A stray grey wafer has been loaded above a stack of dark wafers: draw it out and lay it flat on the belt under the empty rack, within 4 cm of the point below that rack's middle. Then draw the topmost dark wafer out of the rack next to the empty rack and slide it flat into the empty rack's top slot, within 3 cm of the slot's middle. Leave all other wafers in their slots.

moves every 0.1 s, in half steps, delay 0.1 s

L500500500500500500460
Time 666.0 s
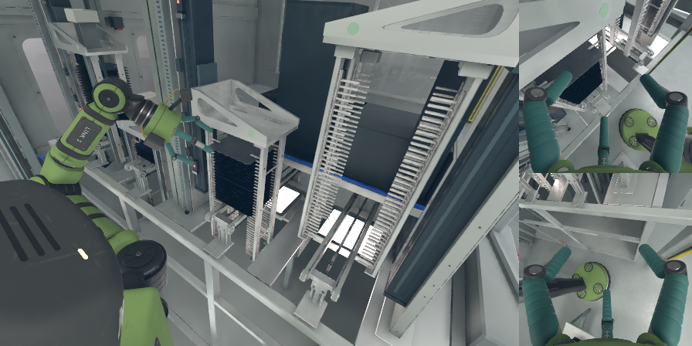C534 R559627239507567574598482506102e508629163 L465574390579560516543466416102e380595363

L495502504500500497460
L490506510500502490460e500536510
L482514519501504482460e503572520
Re499498498 L473520530500506472460e511604530
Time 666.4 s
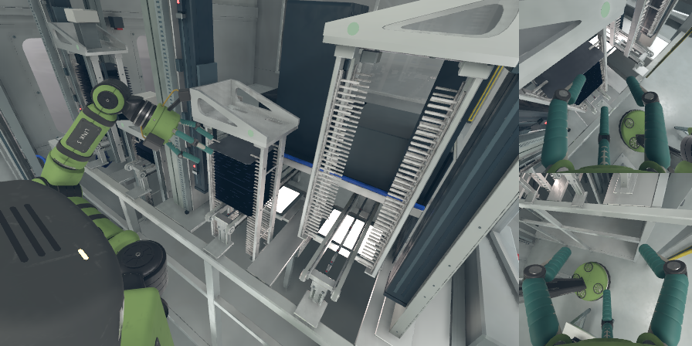C534 R559627239507567574598482506102e508629163 L464575391580558515541465416056e380596363

L466526540500508464470e521626529
Re500502500 L459530545499508460500e528636526
L459530548499510457500e536634520
L458532547499508457500e547630517
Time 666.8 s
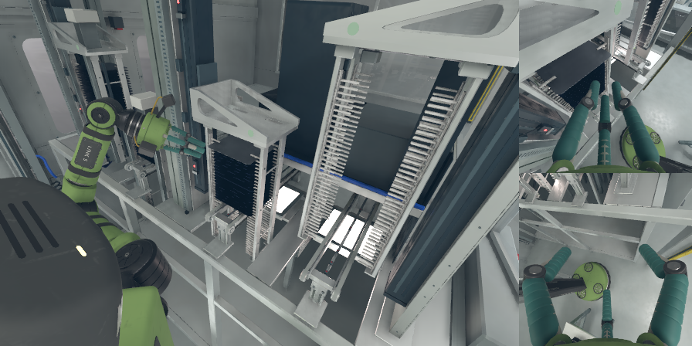C534 R559627239507567574598482507102e508628163 L458579397591540511530457415022e383615368

L458530547499508454500e555620515
L458532547499508454500e557610508
L462530548499508457500
L470530552500508462500
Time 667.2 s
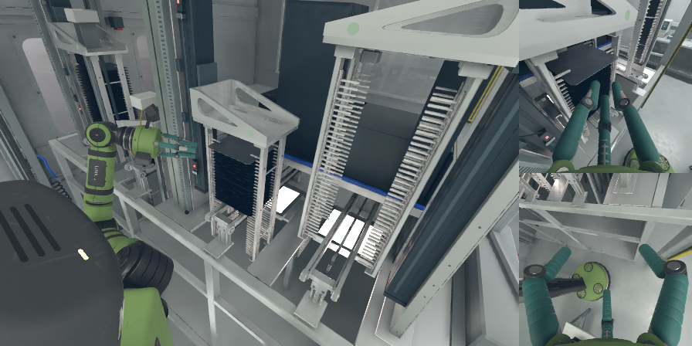C534 R559627239507567574598482506102e508629163 L451584406599513506512451414022e393639370

L487522548500506472500
L505512542
L515504529
hold
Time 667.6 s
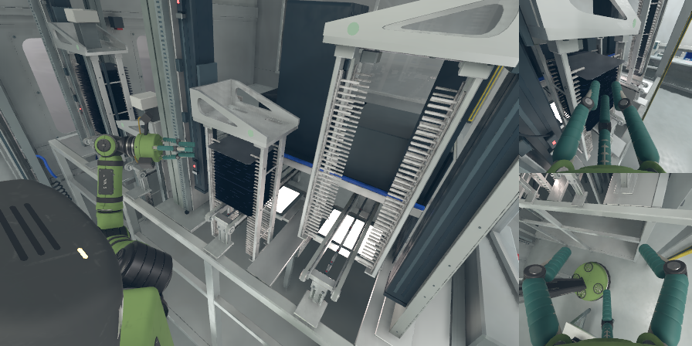C534 R559627240507567574598482506102e508629163 L450587413600500503503450413022e397644371

L507500505500500500500
hold
hold
hold
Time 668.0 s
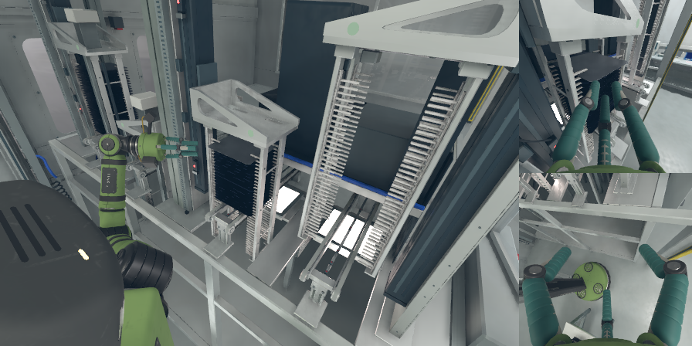C534 R559627239507567574598482506102e508629163 L450587414600500503503450413022e397644371

hold
L504500502
L517498509
L532498518
L547498527
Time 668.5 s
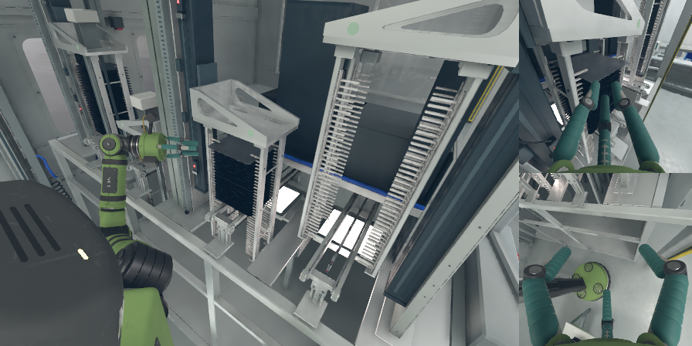C534 R559627239507567574598482506102e508629163 L452587415600500503503450413022e398644372

L555500530
L550500527e521496519
L539500520
L523500513
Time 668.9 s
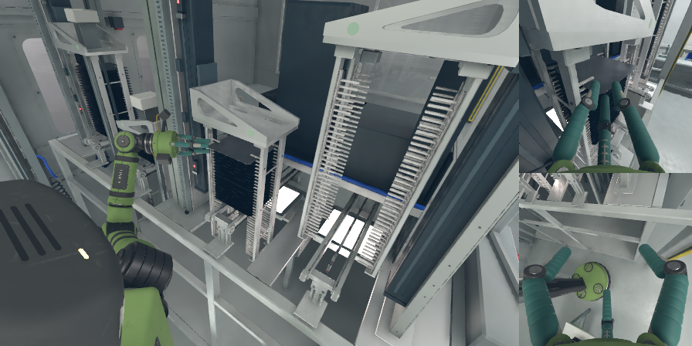C534 R559627240507567574598482506102e508628163 L460587419600500503503450413022e401643375

hold
hold
hold
L500500500500500500478
hold
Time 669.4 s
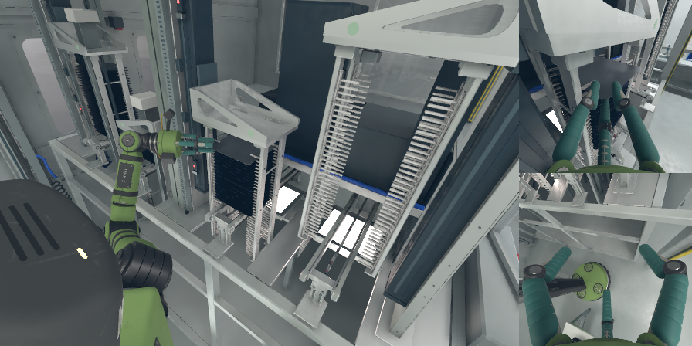C534 R559627239507567574598482506102e508628163 L462587420600500503503450413022e401642376

hold
hold
hold
hold
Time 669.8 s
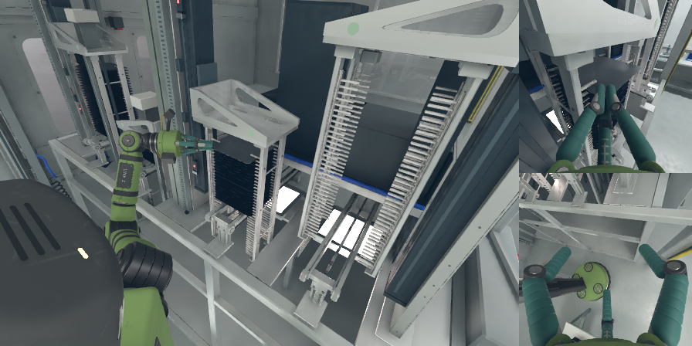C534 R559627239507567574598482506102e508628163 L462587420600500503503450413003e401642376

L488500484
L475500466
L459500443
L450498428e490528472
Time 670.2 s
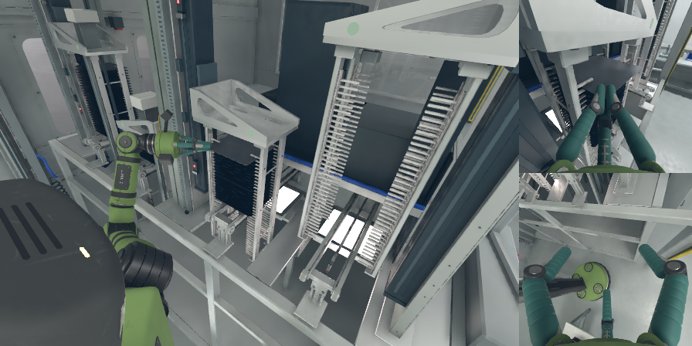C534 R559627240507567574598482507102e508628163 L459587416600500503503450413003e400644373

L442498418e501532476
L440498415500502500500e514534486
L441500417e515528490
L441502417e506522485
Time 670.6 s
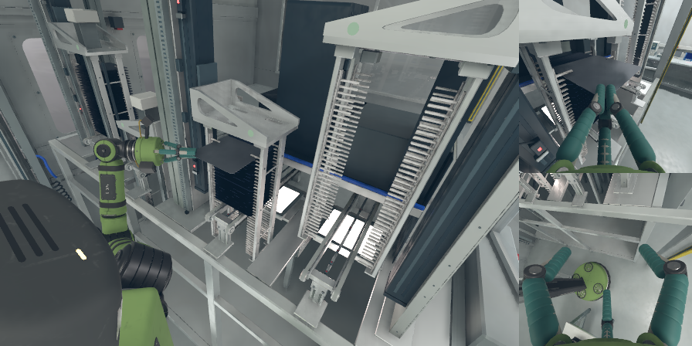C534 R559627239507567574598482506102e508628163 L449587402600500503503450413003e400649370

L441502417e500518484
L442500418500506500500e496512485
L461500429500516500500e500504497
L487498442500530500500
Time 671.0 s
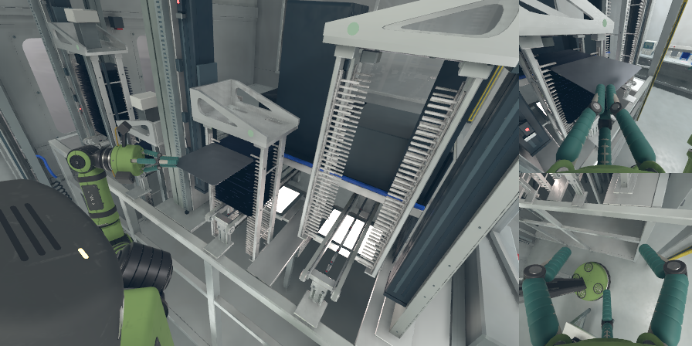C534 R559627239507567574598482507102e508629163 L441587391600500502502450413003e400651368

L519498454500542500500
L549500458500548500500
L581500451500550500500
L605500439500548500500
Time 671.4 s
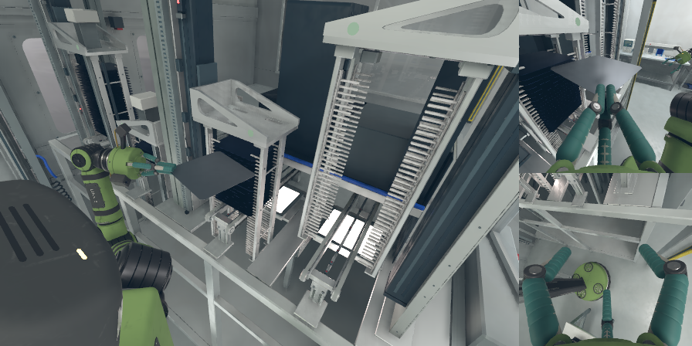C534 R559627240507567574598482506102e508629163 L446587382597500477480450416003e403651371

L619500428500544500500e545516521
L625502423500538500500e544516516
L627506422500534500500e526510510
L627512424499530498500e510504503
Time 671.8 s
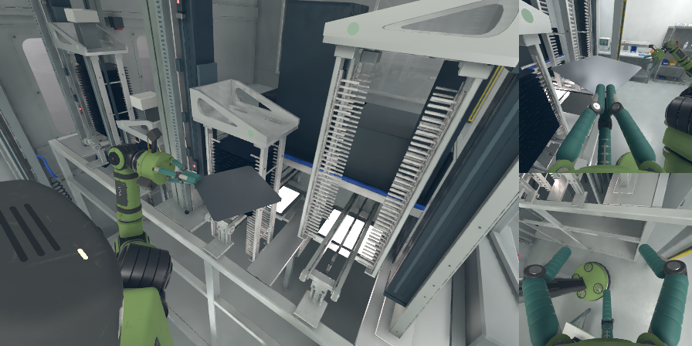C534 R559627239507567574598482506102e508628163 L466587370589501455462450422003e410653374

L626522427499526498500e492496499
L625530428499522498500e488490502
L624542431500518500500e491488505
L621552434500514500500e496486508
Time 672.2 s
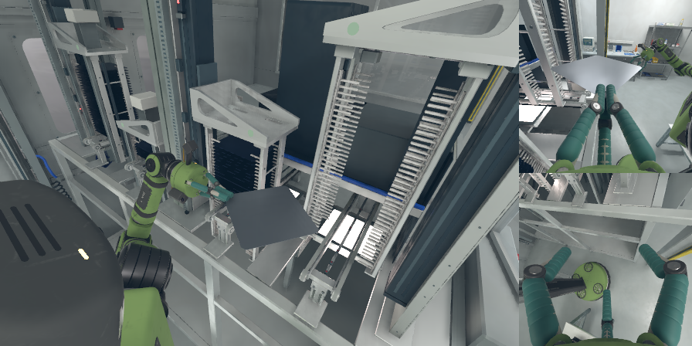C534 R559627239507567574598482506102e508629163 L486591359582500443451450429003e409652375

L615566436500512500500e498490507
L606582441500508500500e488486504
L588602447500506500500e481494492
L569618455e462494482
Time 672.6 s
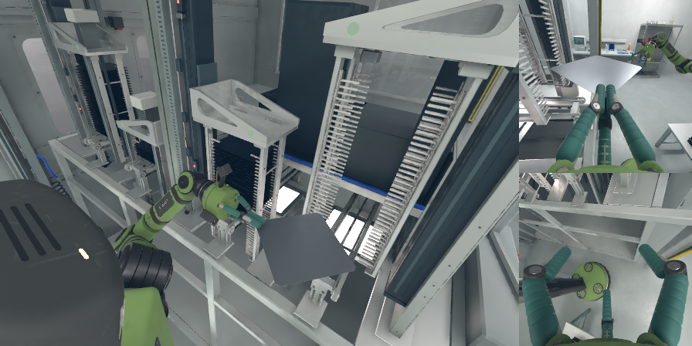C534 R559627239507567574598482506102e508629163 L504603349578500437446450433003e408650376

L544634465500498500500e445490467
L522642473e433482461
L505642481503494500500e433476461
L497632487503494500500e444474468
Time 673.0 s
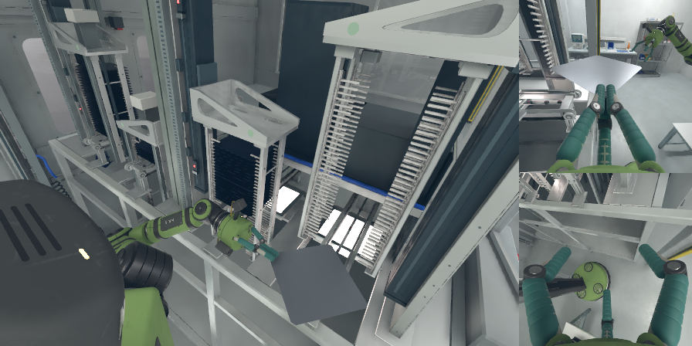C534 R559627239507567574598482506102e508628163 L510621344578499437446450433003e402649372

L495608491501494502500e459474481
L497580493501496502500e475478492
L498548497e486484498
L499524498
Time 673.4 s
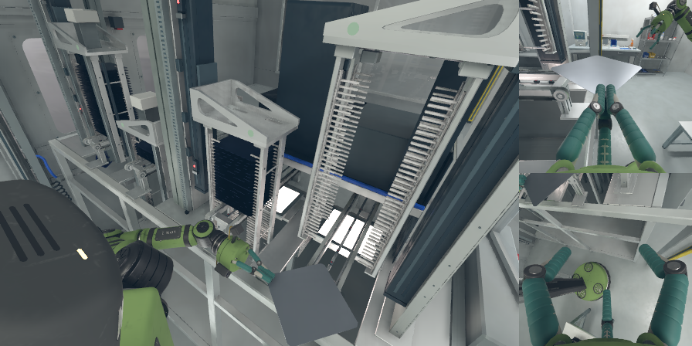C534 R559627239507567574598482506102e508629163 L509638342580499440448450431003e395646367

hold
hold
hold
L506500511500494500500
L512498521500486500500e495488504
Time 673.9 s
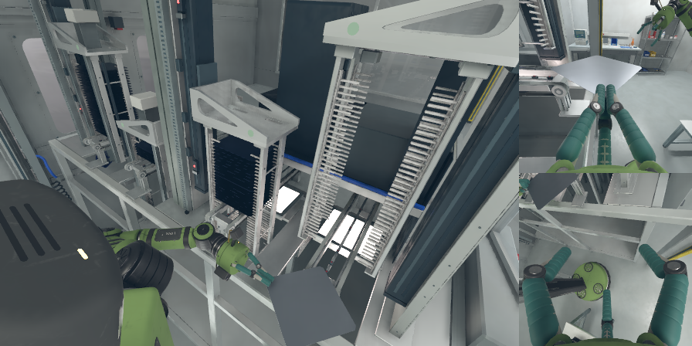C534 R559627239507567574598482507102e508629163 L509640342580500440448450431003e394644368

L519498533500478500500e493480508
L524498542500472500500e493472513
L526498548500470500500e493472513
L527498550500468500500e496478511
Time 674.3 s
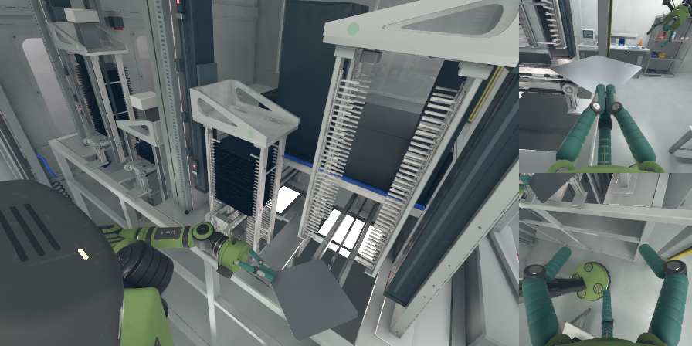C534 R559627239507567574598482506102e508629163 L512640347586500450456450425003e393641369

L529498549500468500500
L532500549500468500500
L535502547500468500500
L537502547500468500500
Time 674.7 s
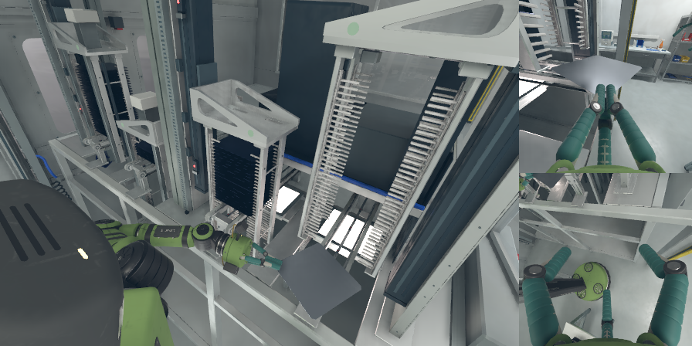C534 R559627239507567574598482506102e508628163 L516640354593500463468450419003e393639371

L542504543500468500500
L548508541500468500500
L557512539501468502500
L561516538501466502500e572450578
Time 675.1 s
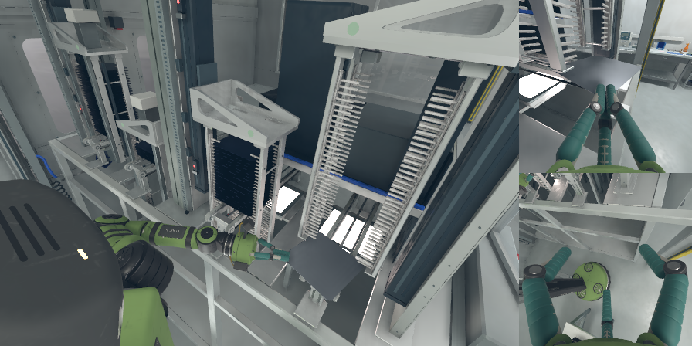C534 R559627239507567574598482506102e508629163 L524640362598500482485450415003e399637377

L560514534501468502500e596408597
L554514526500474500500e608396593
L538512516499482498500e593414569
L522516508e565446540
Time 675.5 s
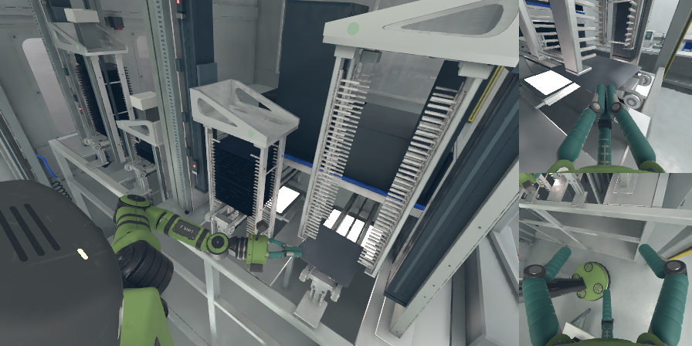C534 R559627240507567574598482506102e508628163 L533643368600501499500450413003e414623392

L508512504e536470520
hold
hold
hold
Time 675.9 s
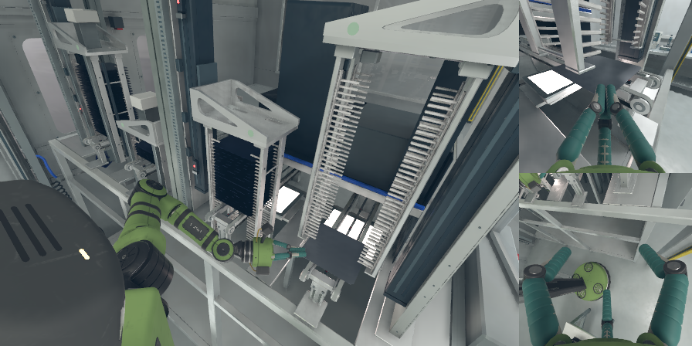C534 R559627239507567574598482506102e508629163 L535645368600500502502450413003e419619394

hold
L502500499500500500516
hold
L500500500
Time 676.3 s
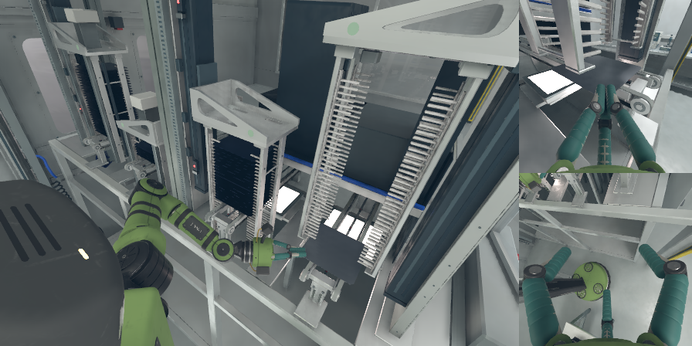C534 R559627239507567574598482506102e508629163 L535645368600501502502450413017e419619394

hold
L498500501
L488500502
L475500504
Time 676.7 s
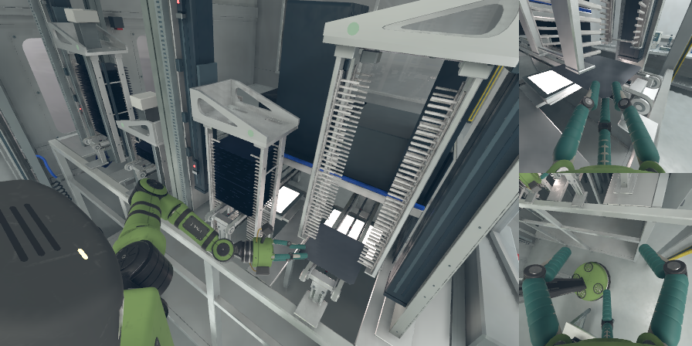C534 R559627239507567574598482507102e508629163 L535645368600501502502450413022e418619394

L458498505e446502477
L448496506e438494473
L451498506e444488475
L460498504e458486480
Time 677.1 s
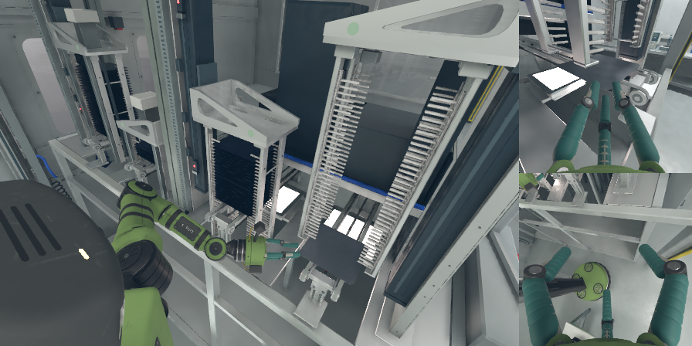C534 R559627239507567574598482507102e508629163 L528645369600501502502450414022e409619390

L477498503e473494486
Le488494494
hold
hold
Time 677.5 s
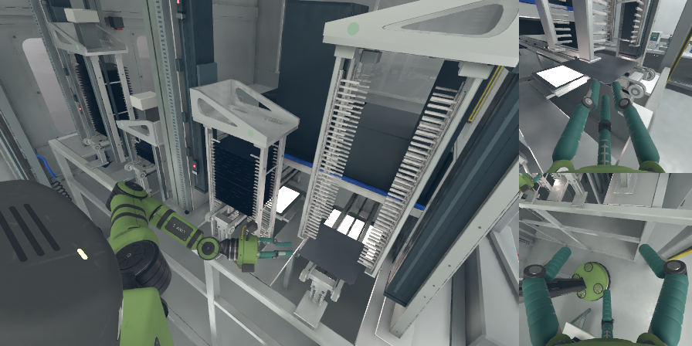C534 R559627239507567574598482507102e508629163 L525644370600501502502450413022e406618388

hold
L496502501501504504485
L490500500500510510500
L478490507501518517500
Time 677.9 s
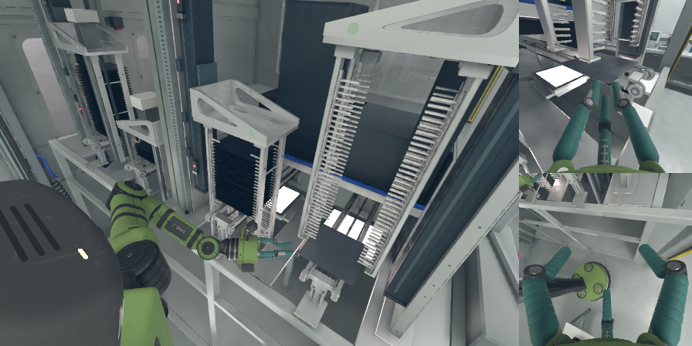C534 R559627239507567574598482507102e508629163 L524644370600502500501450413005e405618388

L463472514503522523500
L450438530505520522500
L440408540505516516500
L438384547506510508500
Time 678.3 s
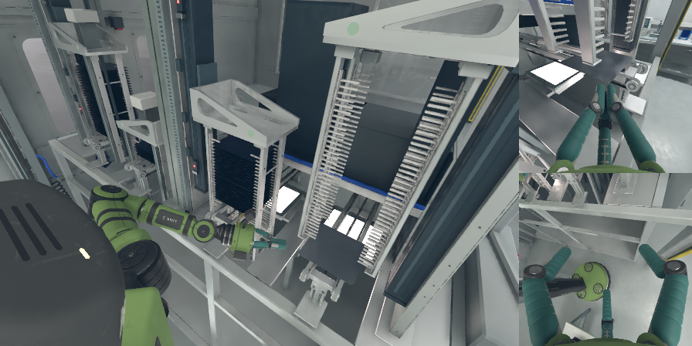C534 R559627239507567574598482507102e508629163 L518637373599514490497452412004e392619378

L435376547507508502500
L434376545508506501500
L427378543509504498500
L419380539510500500500
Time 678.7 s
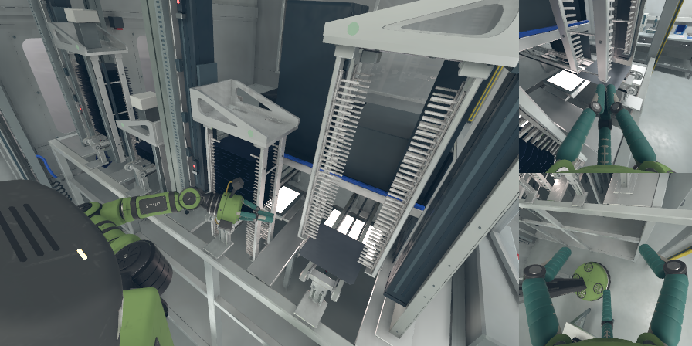C534 R559627239507567574598482507102e508629163 L507617381598516487495456410004e386625369

L408386535512496498500e479506468
L403392539513488500500
L403400545516478500500e473500463
L410414551514466502500e478498466
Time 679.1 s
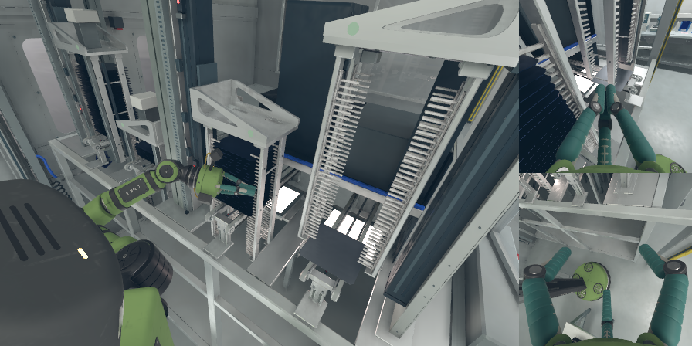C534 R559627239507567574598482507102e508628163 L492599387598517494501462408004e382625364

L421428555514458502500e483506473
L431440558511452501500e495512484
L439446559511450501500e495510491
L442450559508448501500e500500497
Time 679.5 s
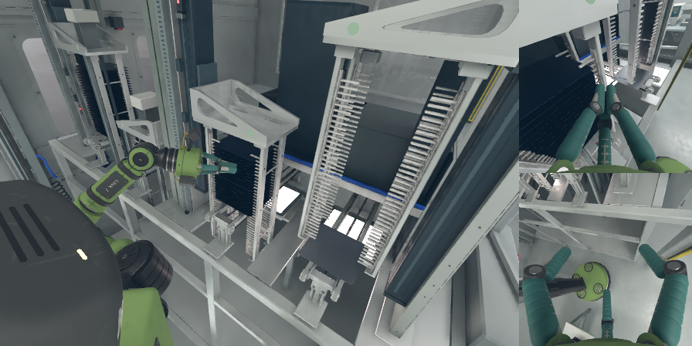C534 R559627239507567574598482507102e508628163 L479588396596518519524469408004e380626360

L447454558508450501500e500498503
L467462565508456501500e516496526
L495474573508464501500e532502549
L530488579e552506571
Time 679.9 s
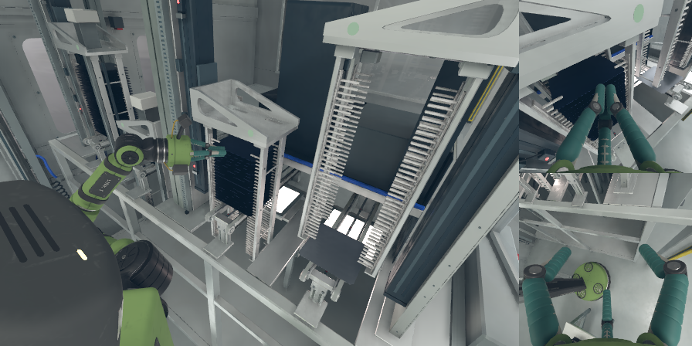C534 R559627239507567574598482506102e508629163 L473582406588517544547474416004e382626363

L554500577503488500500e556502573
L558508563e546496558
L552508548e532490541
L531504526
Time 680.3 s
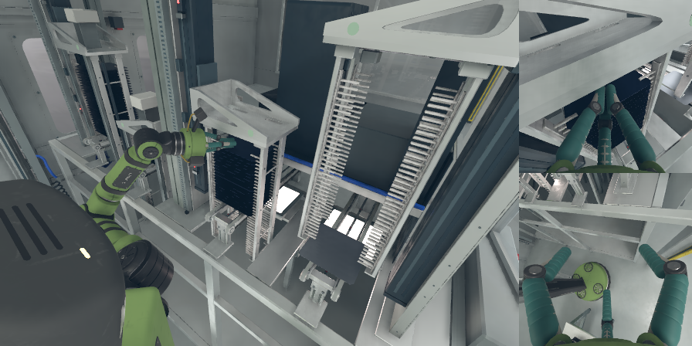C534 R559627240507567574598482506102e508629163 L480582417586517548551474418004e388626372

hold
L504502502
hold
hold
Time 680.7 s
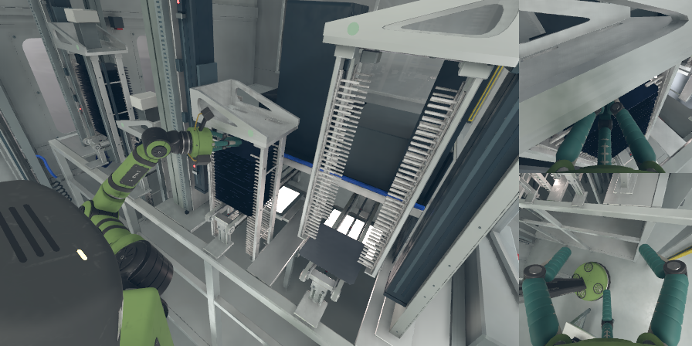C534 R559627239507567574598482506102e508629163 L483582419586517548551475418004e390625374

hold
L500508500
L500514500
L499516498
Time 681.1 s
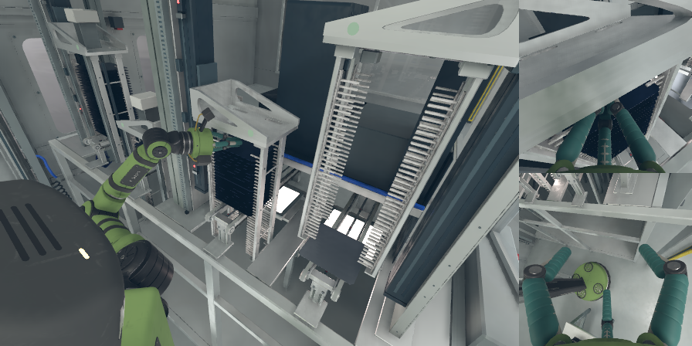C534 R559627239507567574598482506102e508629163 L483583419586517548551475418004e390625374

L496512495
L490508488
L484506477498500501500
L479504471
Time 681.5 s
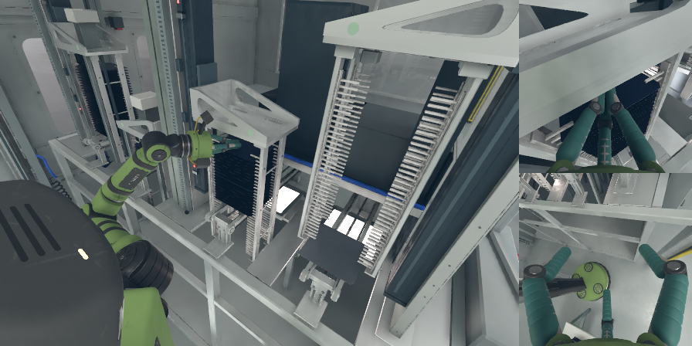C534 R559627239507567574598482506102e508629163 L482584418586516549551475418004e389627372

L478502469
L480490475498502501500
L481478482497504500500
L463476486495512494500e507518499
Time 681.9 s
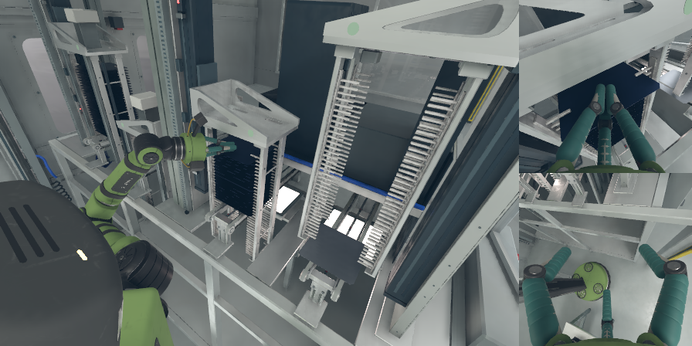C534 R559627239507567574598482506102e508629163 L479584414586517548551474418004e387627370

L443484484490520488500e524552501
L421492481486528483500e538580503
L410500477484534480500e553584509
L412508483481536479500e554572510
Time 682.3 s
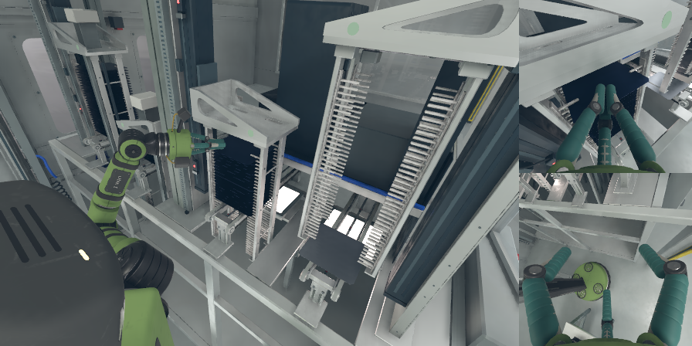C534 R559627239507567574598482507102e509629163 L470581411591513538541467415004e390634370

L423516493483538478500e543554506
L440524505484536480500e532540502
L454530513486532483518e524530501
L468526515489526486500
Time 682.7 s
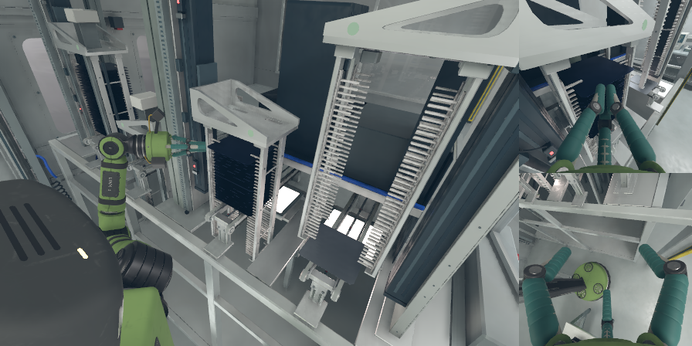C534 R559627239507567574598482507102e508629163 L457584410599504516516454413004e398645371

L479522512493518491500
L488512507495510494500
L495506504
hold
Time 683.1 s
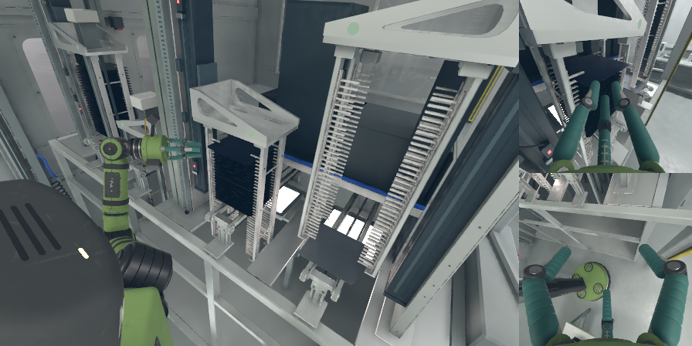C534 R559627240507567574598482507102e508629163 L454587412600499508507450413022e400647371

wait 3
L500500500
hold
hold
L512500511
L523500522498502501500
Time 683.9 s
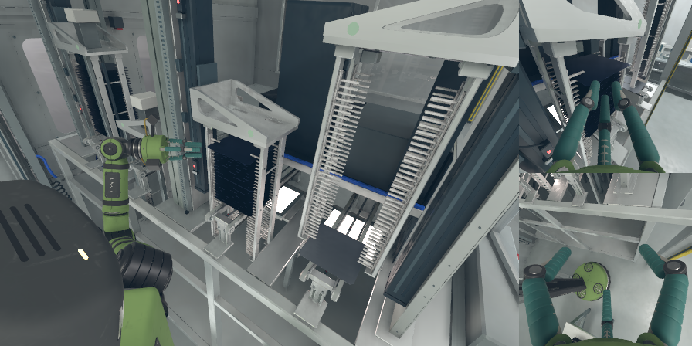C534 R559627239507567574598482506102e509629163 L454587412600499508506450414022e400647371

L533500535
L537500540
L534502537
L527500527
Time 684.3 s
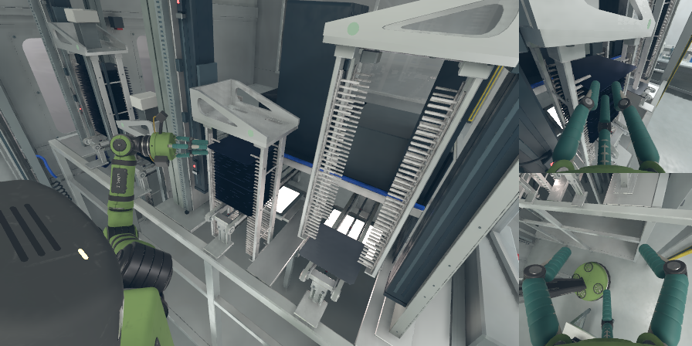C534 R559627240507567574598482507102e508629163 L459587418600500507506450414022e401645374

L515500516
hold
L502500503
hold
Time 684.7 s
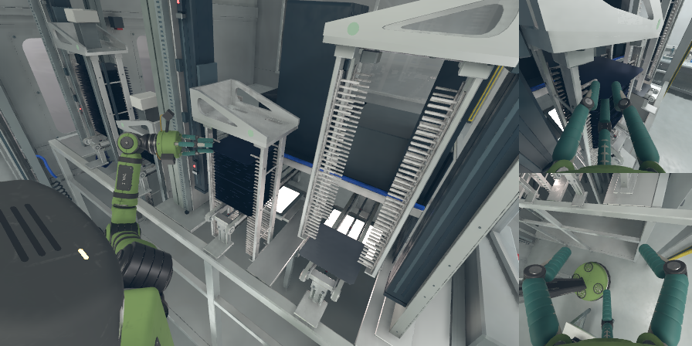C534 R559627239507567574598482506102e508629163 L461587420600500507506450414022e402644375

L500500500500500500478
L500500500
hold
hold
hold
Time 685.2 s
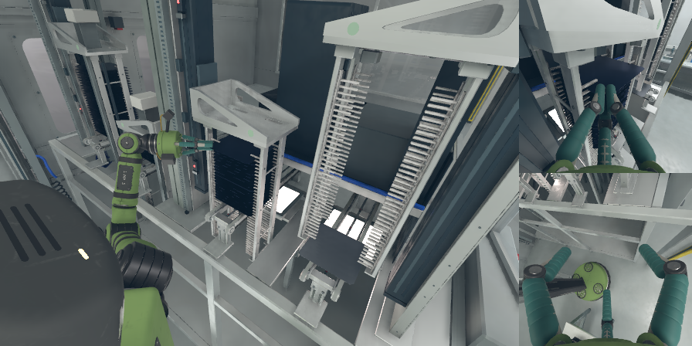C534 R559627239507567574598482506102e508629163 L462587420600500507506450414004e402644375

hold
L490500485
L478500466
L461500444e487520474
L450500428e496526475
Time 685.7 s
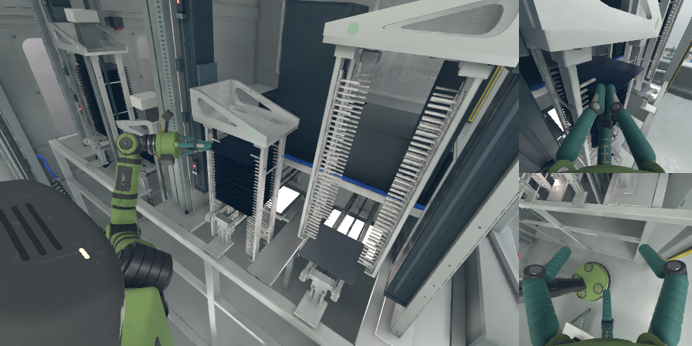C534 R559627240507567574598482507102e509629163 L460587417600500507506450414003e401645373

L443498420e507530479
L442500418e503528478
L442500418e501522482
L442502418501500502500e506520488
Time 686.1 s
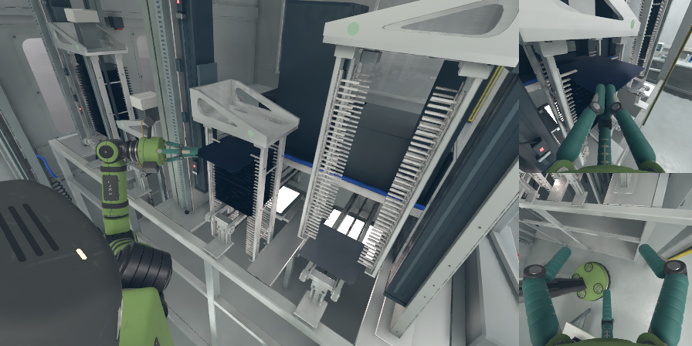C534 R559627239507567574598482506102e508628163 L451587405600500508506450414003e401650369

L441500417e503516488
L445494416e494508487
L465470418e493488503
L490440421e492462529
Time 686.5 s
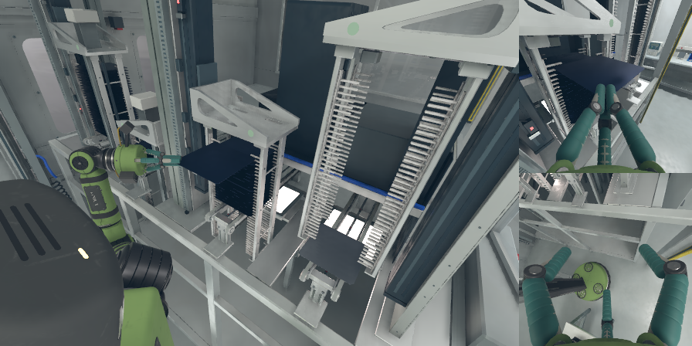C534 R559627239507567574598482507102e508628163 L442587391600500508507450414003e400652367

L518410424e489434547
L541394429
L555386431
L564386433
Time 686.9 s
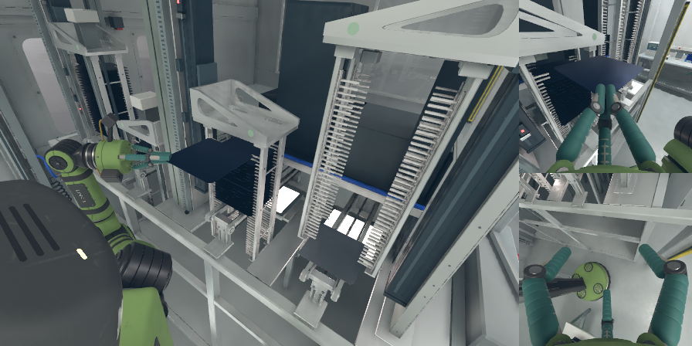C534 R559627239507567574598482507102e508629163 L444573379600501508508450414003e397639375

L572390433
L578394435
L587400436
L594404435
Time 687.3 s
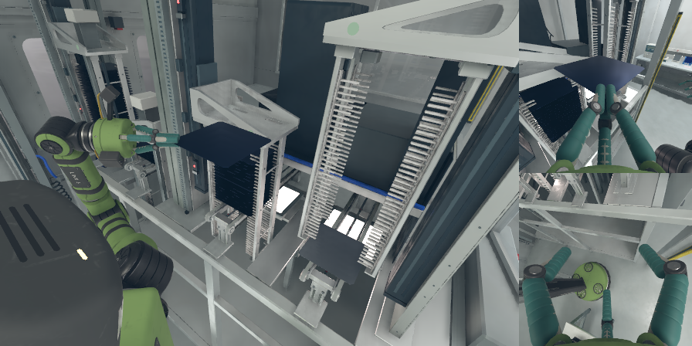C534 R559627239507567574598482506102e509629163 L454558370600502508508450414003e395625379

L598410434
L603414433
L606420434
L608426434
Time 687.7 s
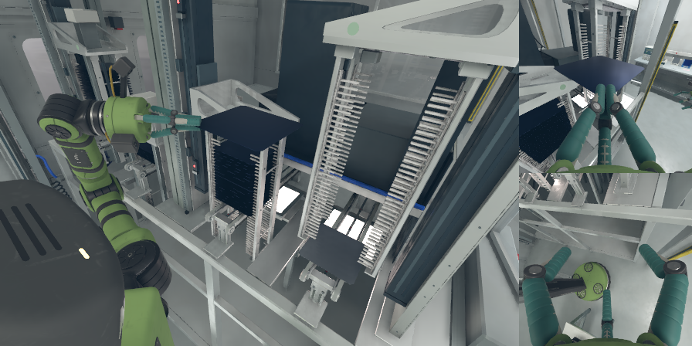C534 R559627240507567574598482506102e508629163 L471541359600502508508450414003e394599380

L613430433
L616436433
L620438432
L620444432e541372452
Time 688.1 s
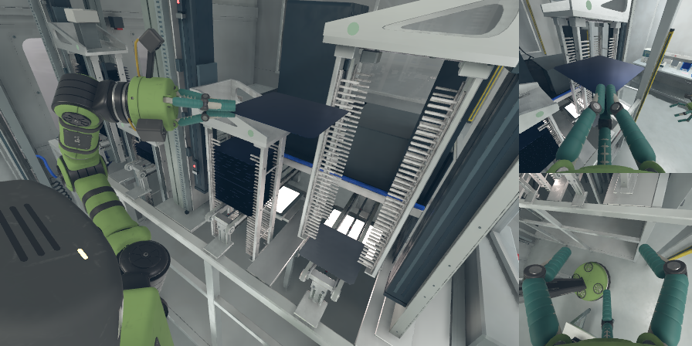C534 R559627239507567574598482506102e508629163 L489531348600502508508450414003e394577372

L617450435e565384469
L608458439e582402488
L588468453e576426496
L565478466e562450501
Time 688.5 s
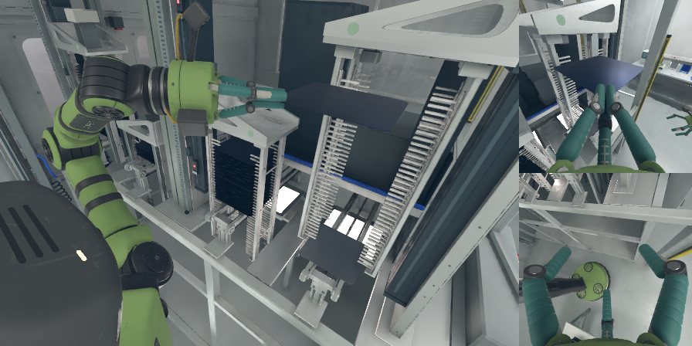C534 R559627239507567574598482506102e508628163 L507523338600501508508450414003e405560367

L537486483e540472502
L517492492e520488502
Le507496502
hold
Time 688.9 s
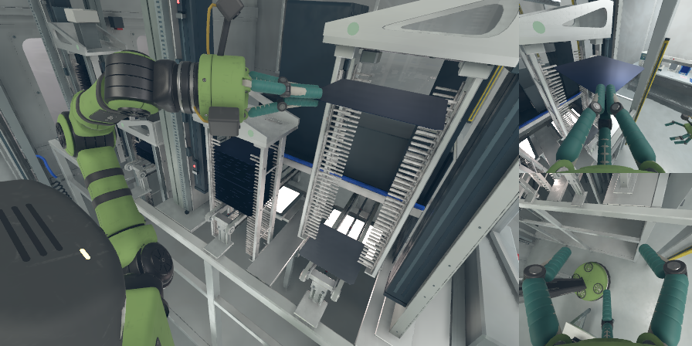C534 R559627239507567574598482506102e508628163 L514521334600501507507450414003e410556367

hold
hold
hold
L511500514
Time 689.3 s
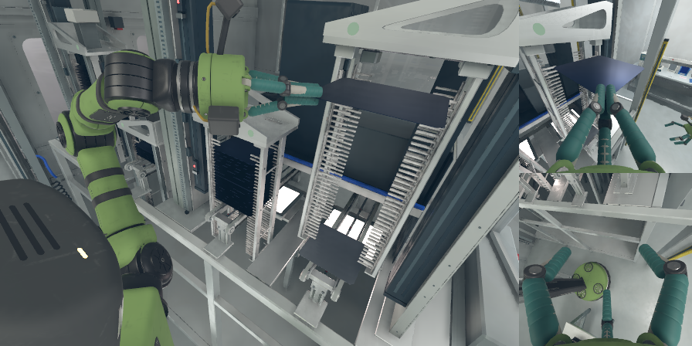C534 R559627239507567574598482506102e508628163 L514521334600500507506450414003e410556368

L522500531
L539502556
L553502576
L562504587
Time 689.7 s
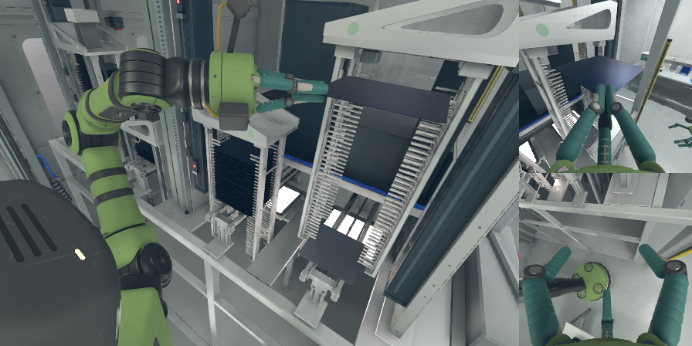C534 R559627239507567574598482506102e508628163 L518521341600501507507450414003e413557371

L565502591
L564504590
L563502588
L559502583
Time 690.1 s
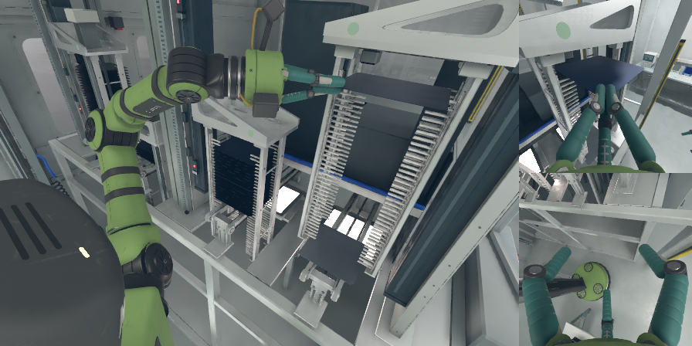C534 R559627239507567574598482506102e508628163 L529521356600501507506450414003e419559377

L553502576
L539508556
L525512534
L510510515
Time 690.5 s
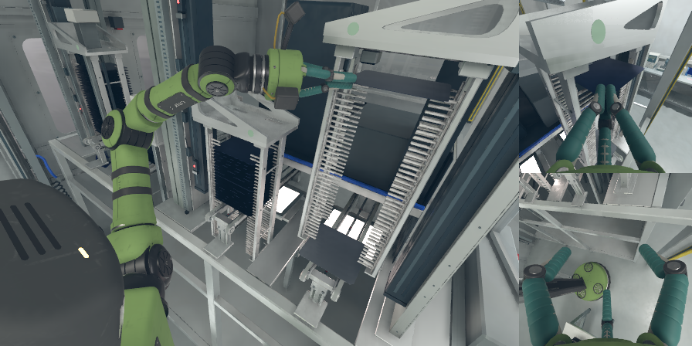C534 R559627240507567574598482506102e508628163 L536522366600501507506450414003e424561380

hold
hold
L499500498
hold
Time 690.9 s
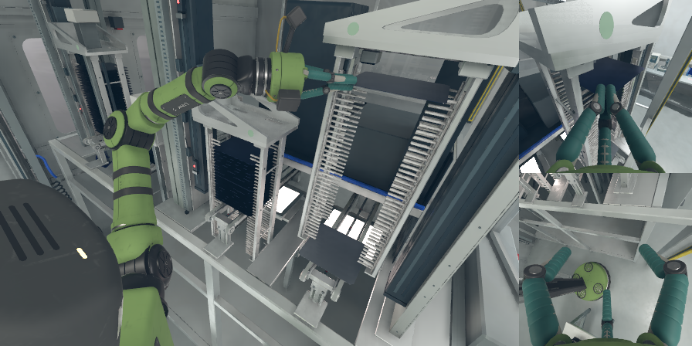C534 R559627239507567574598482506102e508628163 L536523366600500507506450414003e424561380

hold
L500500500500500500516
hold
hold
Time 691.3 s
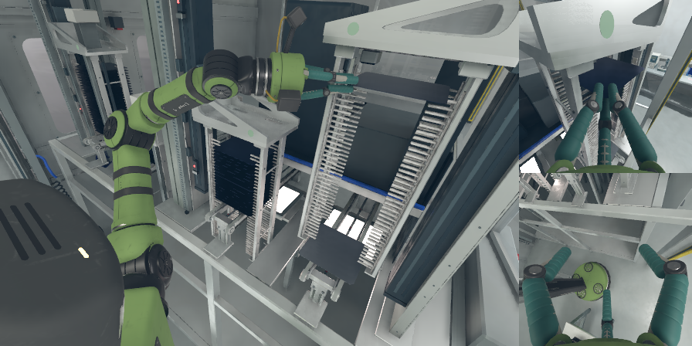C534 R559627239507567574598482506102e508628163 L537523367600500507506450414022e424561380

L500500500
L492500499
L473500498
L443498492
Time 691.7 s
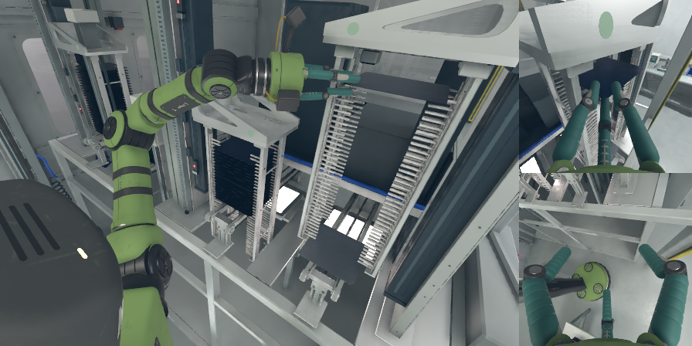C534 R559627239507567574598482507102e508628163 L535523366600500507506450414022e424562381

L413498485
L389496471
L374498455
L374498445
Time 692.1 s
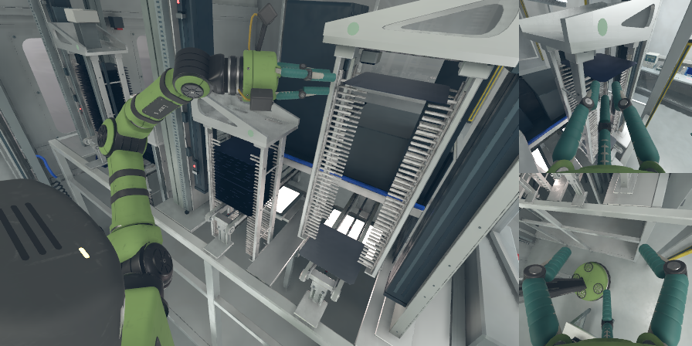C534 R559627239507567574598482507102e508628163 L523522364600500507506450414022e418567382

L380500440e453534496
L398500446501500502540
L421502458501500502540
L448502473500500500540
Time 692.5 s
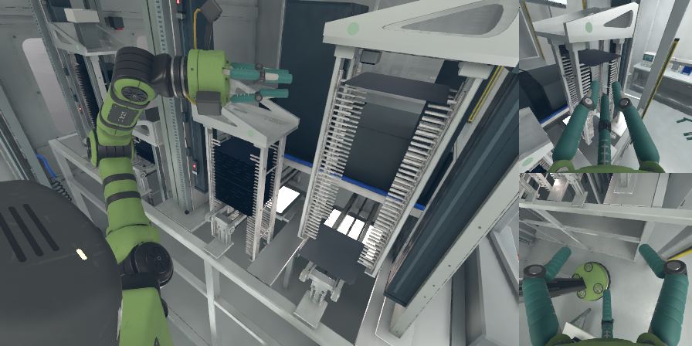C534 R559627239507567574598482507102e508629163 L504522355600500507506450413028e410573382

L472502487498500501540
L489500496498500501540
L499500498501500502525
hold
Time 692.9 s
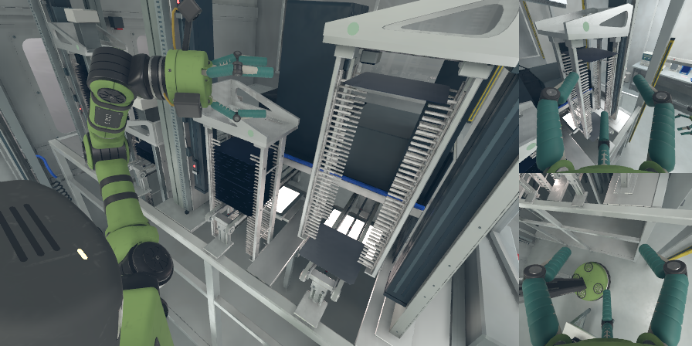C534 R559627239507567574598482507102e509629163 L498522352600500507506450414102e408574381

L502500499500500500500
hold
hold
hold
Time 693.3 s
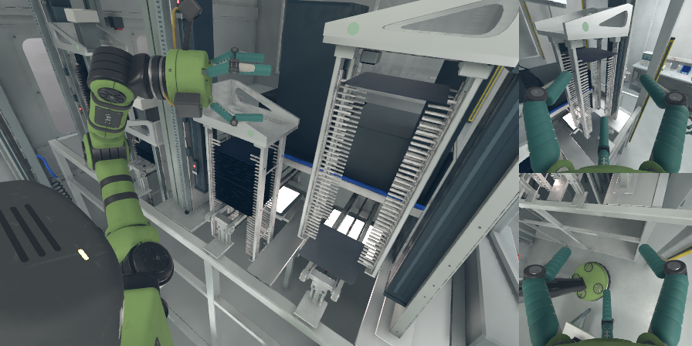C534 R559627239507567574598482507102e509629163 L499522352600500507506450414102e408574381

hold
hold
hold
hold
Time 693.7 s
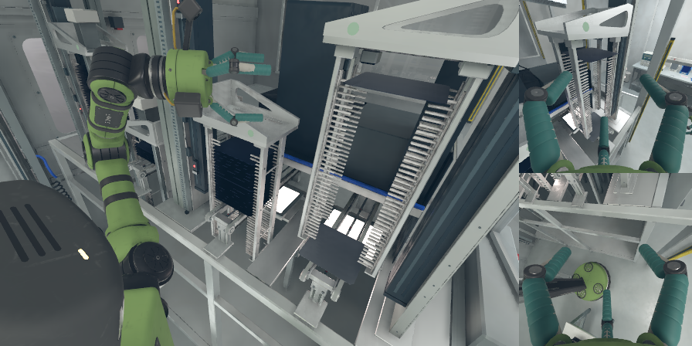C534 R559627239507567574598482506102e509629163 L499522352600500507506450414102e408574381

hold
hold
hold
hold
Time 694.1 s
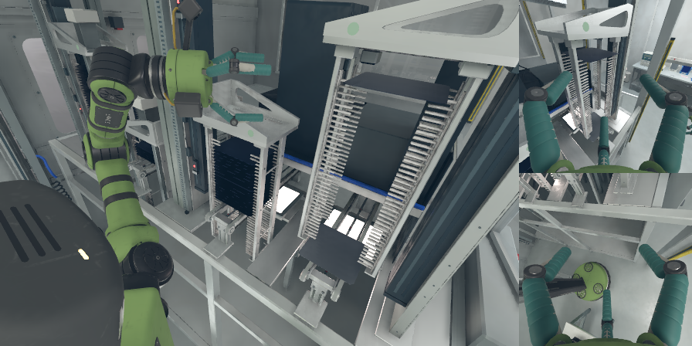C534 R559627239507567574598482506102e509629163 L499522352600500507506450414102e408574381

done
